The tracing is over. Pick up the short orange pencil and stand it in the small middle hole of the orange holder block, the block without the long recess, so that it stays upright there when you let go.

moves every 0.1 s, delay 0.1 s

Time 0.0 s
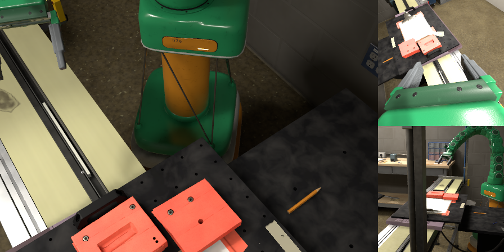C555 R434630372518563425403497475094e431553480

hold
R507502499500499500500
R518505497500497501500
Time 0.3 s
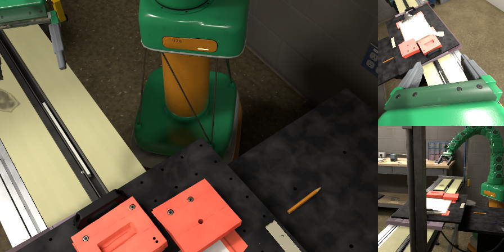C555 R434630372518563425403497475094e431553480

R531508494501495501500
R541511493501493502500
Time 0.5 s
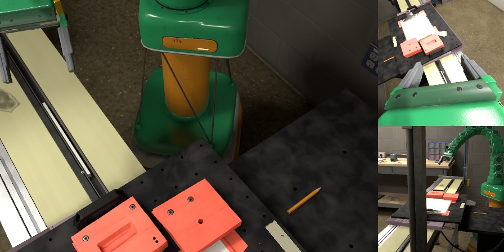C555 R439631371519563425404496472094e432553479

R551514491501490502500
R557516490501488502500
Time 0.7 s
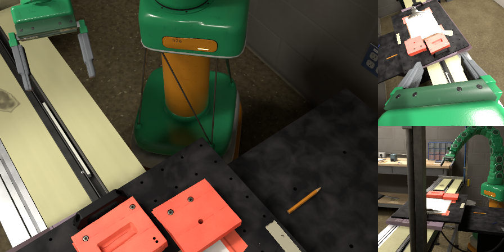C555 R449634370522565427406495467094e435553476

R560518490501486503500
R560519490501484503500
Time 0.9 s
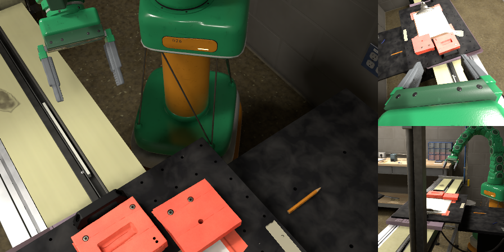C555 R462638367528566430410493458094e437554470

R560519491502483503500
R561519491502482503500
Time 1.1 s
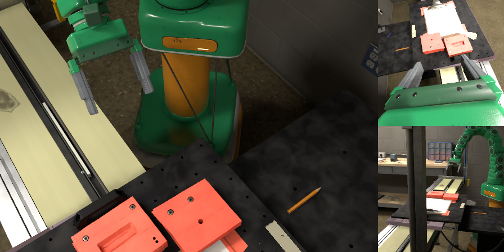C555 R475642365534567435416492447094e440556463

R561520491501480504500
R561522491502478504500
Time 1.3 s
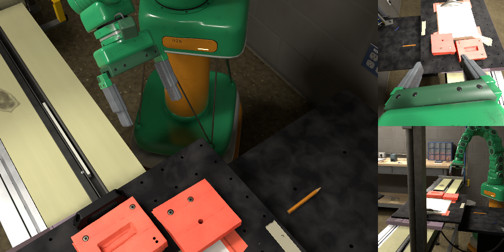C555 R488646363541570441424490436094e444557455

R559522492502477504500e518514454
R559523492502476505500e521516452
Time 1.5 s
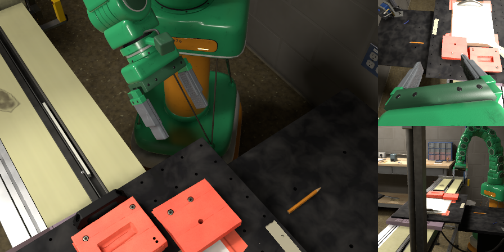C555 R501651361548572450436489424094e448559445

R556523492502475505500e525516451
R554525493502473505500
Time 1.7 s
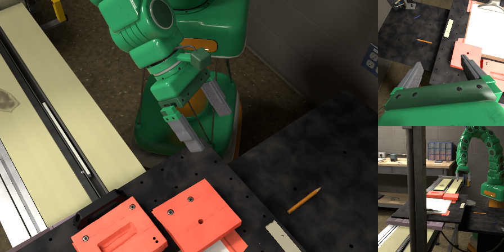C555 R514656359553575460452488413094e453562435

R552526494502472506500e540514448
R550527494502472506500e547514448
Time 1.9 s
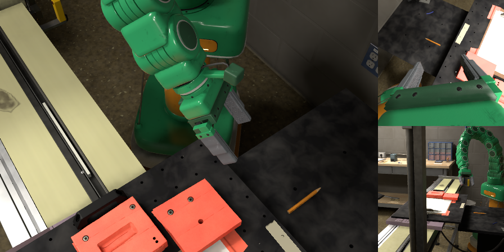C555 R525662357556578473471488405094e460565423

R549527494503470506500e550518449
R546529495503469506500
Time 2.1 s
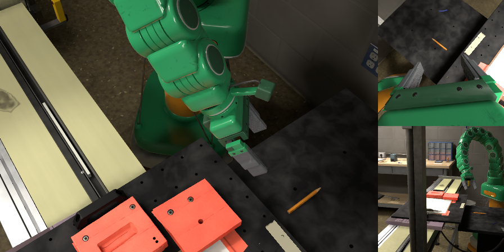C555 R536668356557581488493490401094e470568412

R542530495502470506500
R536532496502472506500
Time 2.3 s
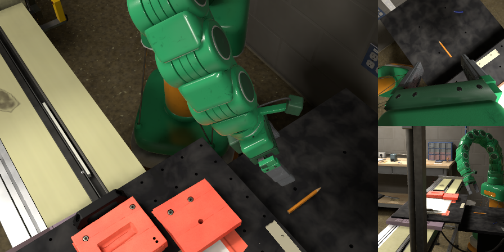C555 R546674355554584503517492402094e482573401

R531531496502473506500
R526533497502476506500
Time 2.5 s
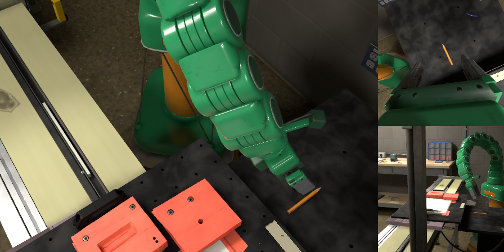C555 R553681354548586516538496408094e494578392

R521536497501481505500
R515532497500488503500
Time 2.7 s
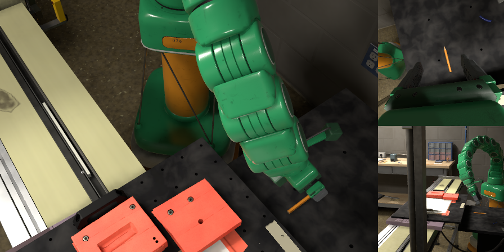C555 R558688353541588525553499415094e507584385

R508527497
R503518497
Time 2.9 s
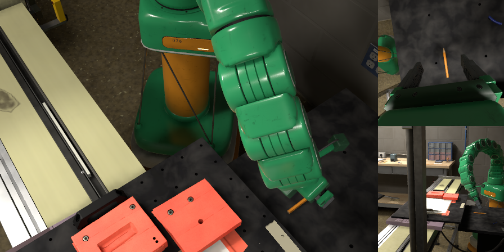C555 R561695352538588528560500420094e515591381

R500511499
R499505500
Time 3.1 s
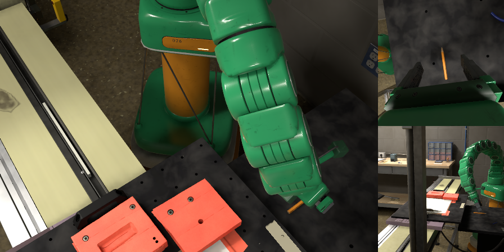C555 R562698352538588528559500419094e517594380

R500502501
R500501501
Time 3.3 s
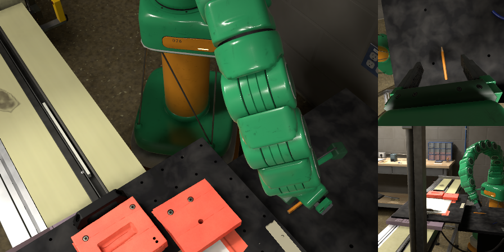C555 R561699352538588528559500419094e517595380

hold
hold
R500499500500500500462
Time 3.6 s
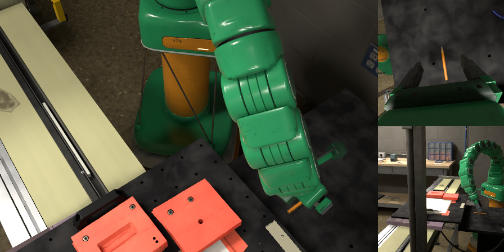C555 R561700352538588527559500419094e517595380

R500501500
R501504499
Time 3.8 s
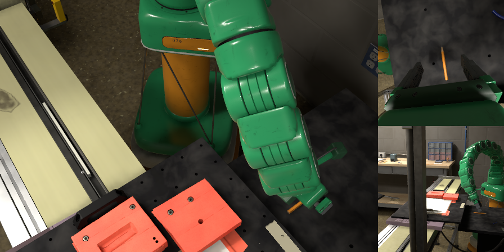C555 R561699352538588527559500419092e517595380

R502505499
R502505500500501500500
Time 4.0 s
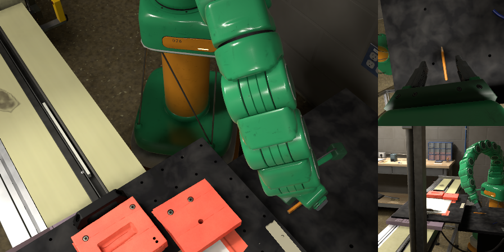C555 R562700352538588527559500419063e517595380

R501505500500501500468
R501505499
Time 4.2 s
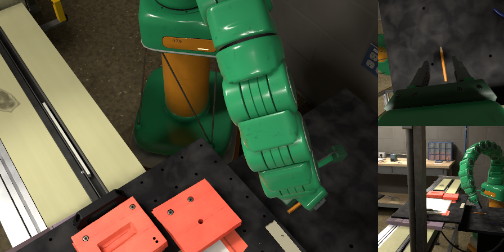C555 R562702352538588527559500419056e517596379

R501505499
R501505499500501500500
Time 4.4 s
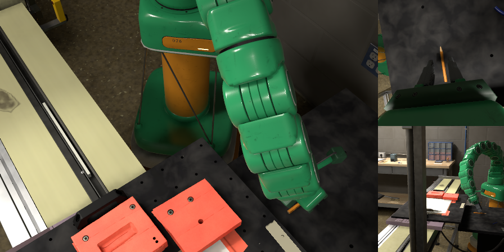C555 R562703352538588527558500419028e518597379

R501505499
R501505500
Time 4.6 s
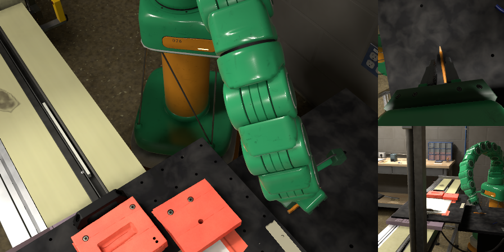C555 R562704351538588527558500418024e518598379

R501505500
R500504500
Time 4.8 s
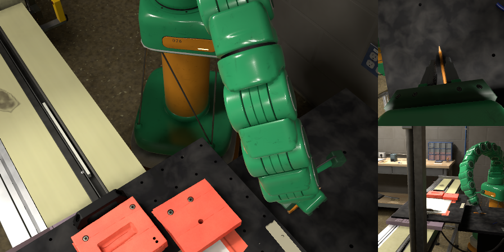C555 R563705351538588527558500418024e518599378

R500503500
R500503500
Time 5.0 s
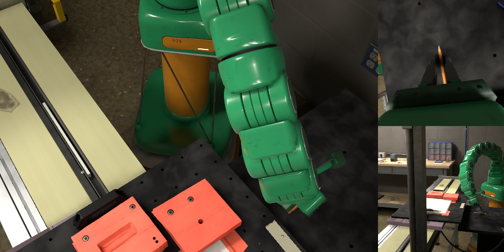C555 R563706351538588527558500418024e519600378

R500500500
hold
hold
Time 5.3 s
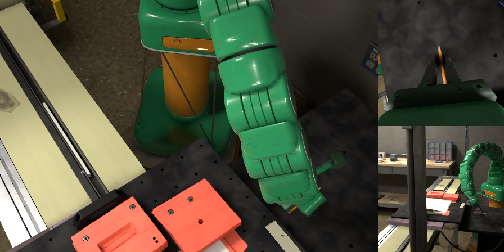C555 R563706351538588527558500418024e519600378

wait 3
R500500500500500500476
hold
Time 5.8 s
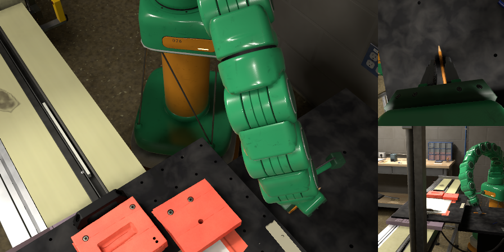C555 R563706351538588527558500418024e519600378

hold
R500499500
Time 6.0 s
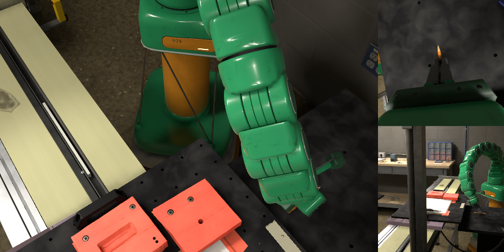C555 R563706351538588527558500418007e519600378

hold
hold
R499489500
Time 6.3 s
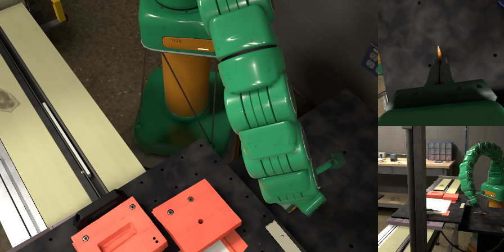C555 R563706351538588527558500418007e519600378

R498476499
R493463496496499505500
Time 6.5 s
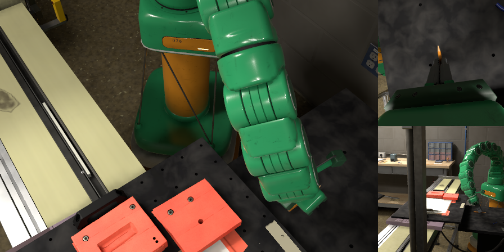C555 R562703351538588527558500418007e518598378

R488455494491498510500
R480449491487498515500
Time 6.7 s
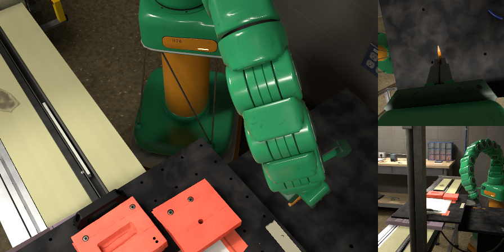C555 R561695350534591523558499419007e518592381

R472446487484497519500
R465450485482497522500
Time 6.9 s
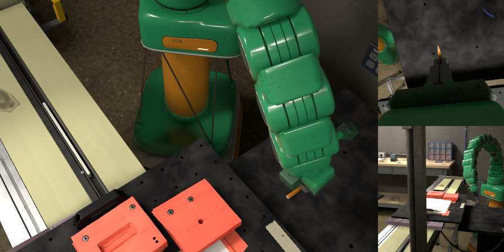C555 R556683348522597513560497420007e519579386

R462454483480497524500
R458460482479497525500
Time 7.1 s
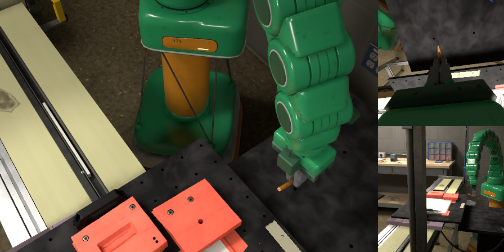C555 R548673345506600499562496422007e523568394

R455465482478496526500e528477538
R454473483477496527500e528490534
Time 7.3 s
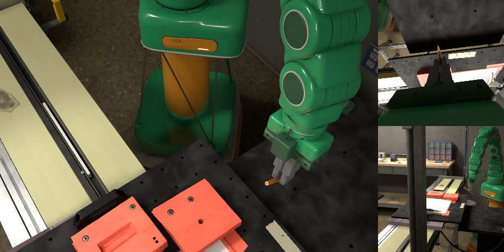C555 R539664341488598483565495424007e529560403

R454476481476496528500e533501532
R456485483477497527500e537514526
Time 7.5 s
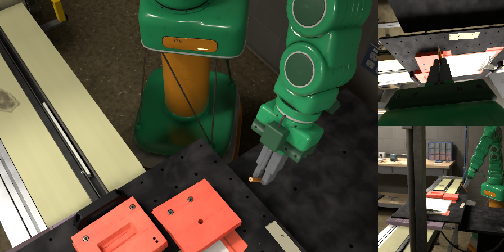C555 R529658337470589466568495427007e534557410

R462495486480497524500e538526519
R466501488482497521500e539537516
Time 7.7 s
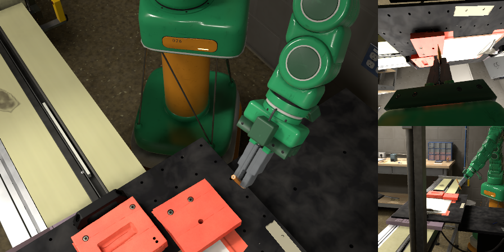C555 R520656333455575452571497429007e541559416

R471507491484498518500e537545512
R474513492486498516500e534553509
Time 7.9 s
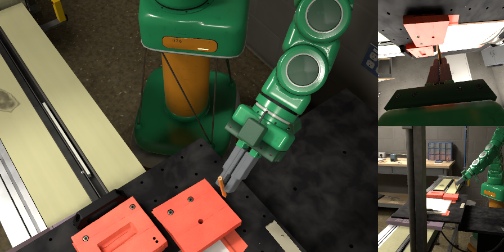C555 R513656331446561442572498431007e549567419

R480517493491498511500
R486520495
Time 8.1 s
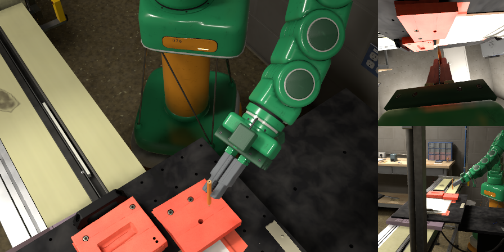C555 R508659329441549436574500432007e557577421

R492516498499500501500
R496511499
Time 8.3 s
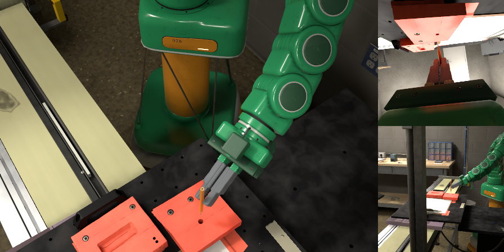C555 R505663328440547435574500432007e559585421

R499506500
R500503500
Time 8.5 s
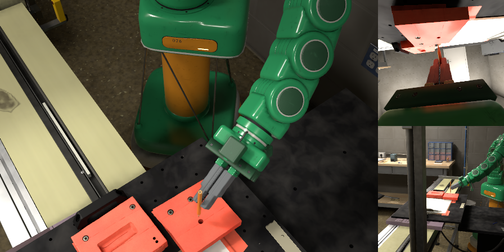C555 R505665328440547435574500432007e560588420

hold
hold
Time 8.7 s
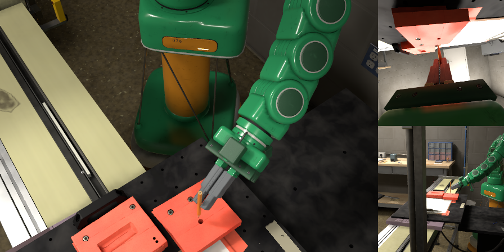C555 R505666328440547435574500432007e560588420

hold
R501501499
R502503498
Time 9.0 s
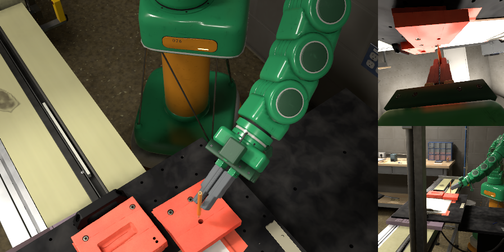C555 R505666328440547435574500432007e560588420

R502504498
R501505499
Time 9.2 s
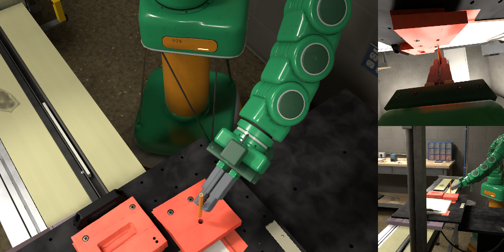C555 R506666327440547435574500432007e560589419

R501505500
R500506500
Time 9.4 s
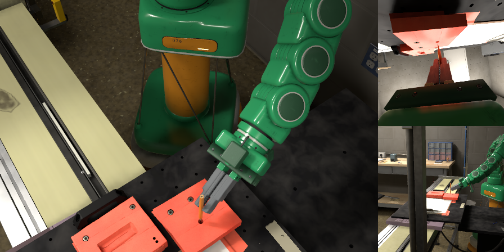C555 R506667327440547435574500432007e560590419

R500506500
R500506500
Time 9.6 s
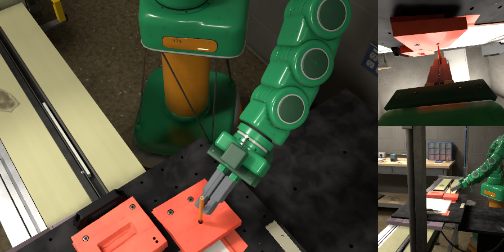C555 R506669327440547435574500432006e560591419

R500505500
R500505500
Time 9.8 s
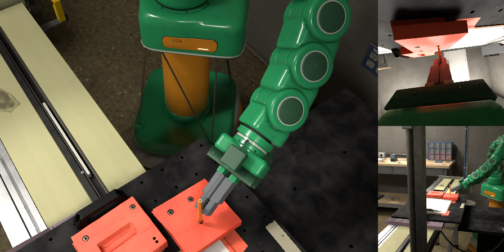C555 R506670327440547435574500432006e561592419

R500506500
R500506500
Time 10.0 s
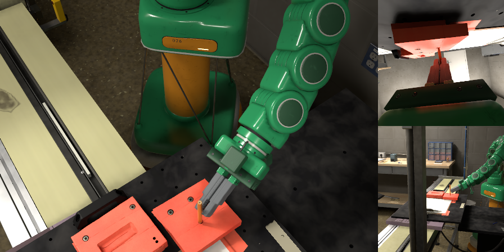C555 R506671327440547435574500432006e561593418

R500505500
R500505501
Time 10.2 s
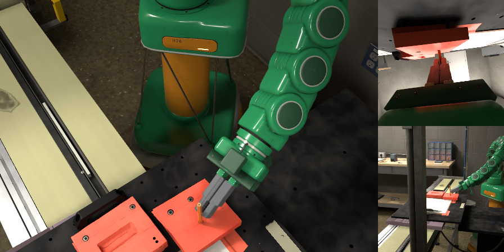C555 R506673327440547435574500432006e561595418

R500505501
R500504500
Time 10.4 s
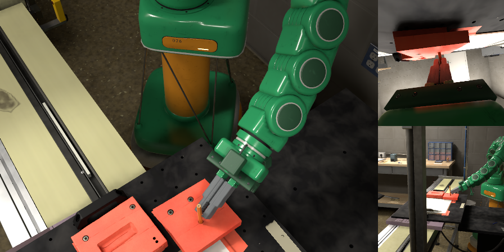C555 R506674327440547435574500432006e561596418

R500503499
R500502500
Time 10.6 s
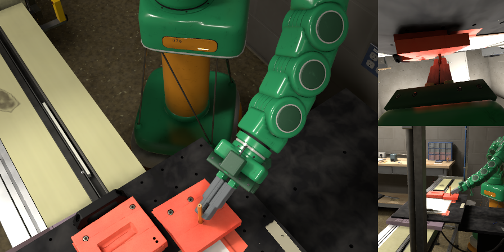C555 R506675327440547435574500432006e562597418

R500502500
R500502500
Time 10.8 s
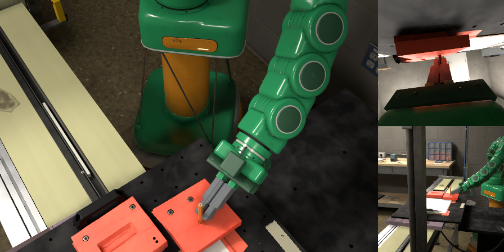C555 R506675327440547435574500432006e562597418

R500502500
R500502500
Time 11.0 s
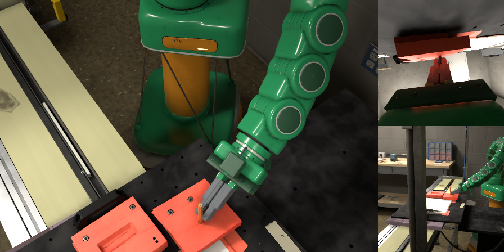C555 R506676327440547435574500432006e562598418

R500503500
R500504500
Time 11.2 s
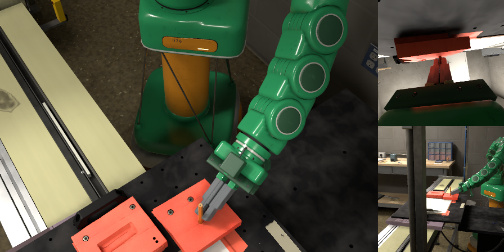C555 R506676327440546435574500432006e562598418

R500499500
hold
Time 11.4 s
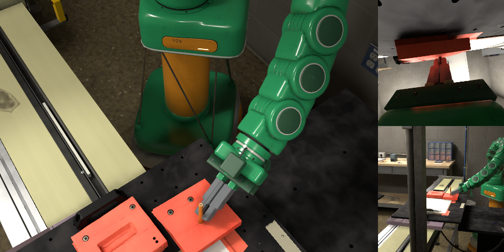C555 R506676328440546435574500432006e562599418

hold
hold
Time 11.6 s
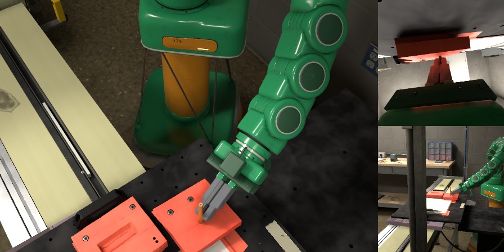C555 R506676328440547435574500432006e562598418

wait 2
R500500499500500500522
hold
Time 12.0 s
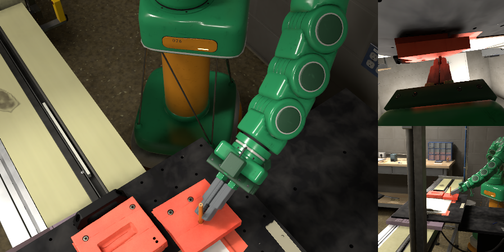C555 R506676327440547435574500432007e562598418

hold
hold
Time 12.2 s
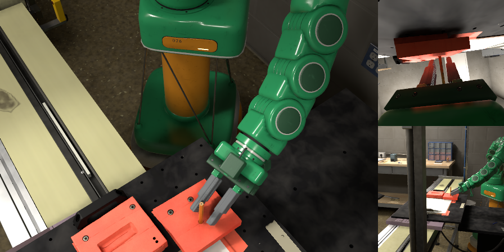C555 R506676327440547435574500432028e562598418

R501499502500500500522
R504497505
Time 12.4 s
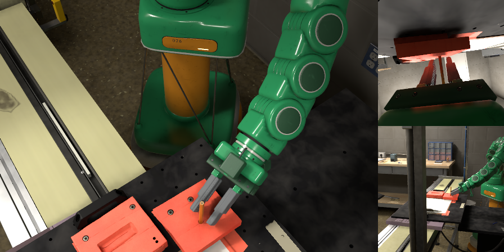C555 R506676327440547435574500432035e562598418

R508494508500500500530
R512489513
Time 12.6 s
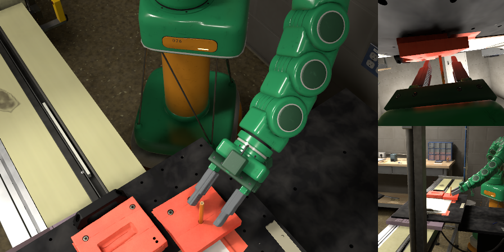C555 R507675329441547435574500433057e563597419

R516484517500500500530
R518479520
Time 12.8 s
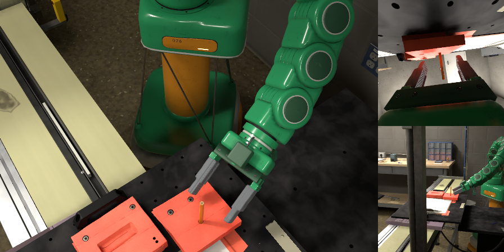C555 R510672332441547435574500433079e564595422

R518476520
R517476517
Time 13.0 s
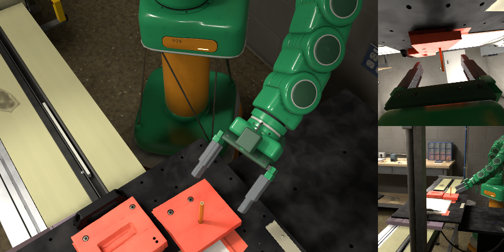C555 R514668336441547435574500433094e567591427

R514478514
R509483510
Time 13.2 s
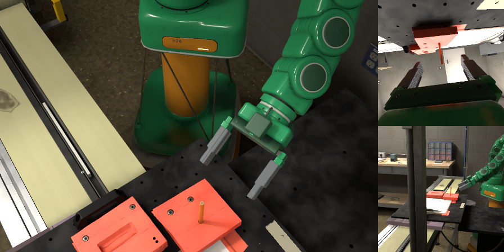C555 R517662340441547434574500433094e568586432

R505489506
hold
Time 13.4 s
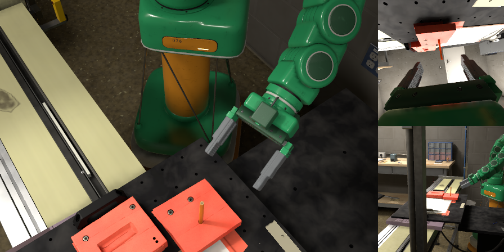C555 R519659342441547435574500433094e569582435

hold
hold
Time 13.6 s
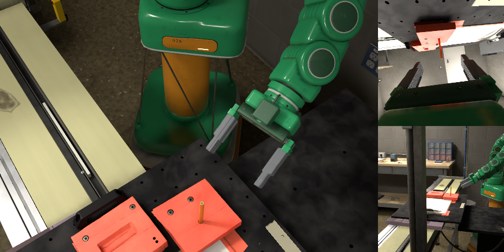C555 R519658342441547435574500433094e569581435

hold
hold
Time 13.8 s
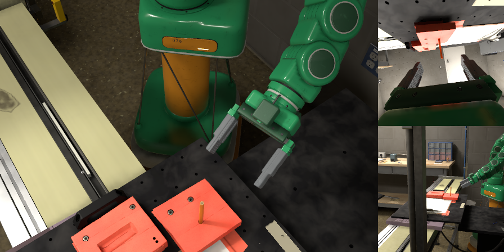C555 R519659342441547435574500433094e569581435

hold
hold
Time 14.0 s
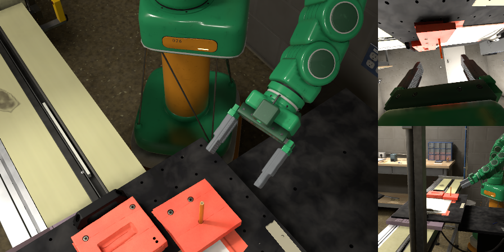C555 R519659342441547435574500433094e569581435

hold
hold
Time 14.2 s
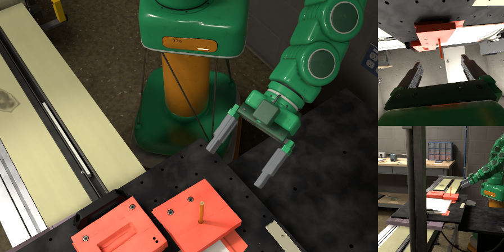C555 R519659342441547435574500433094e569581435

done
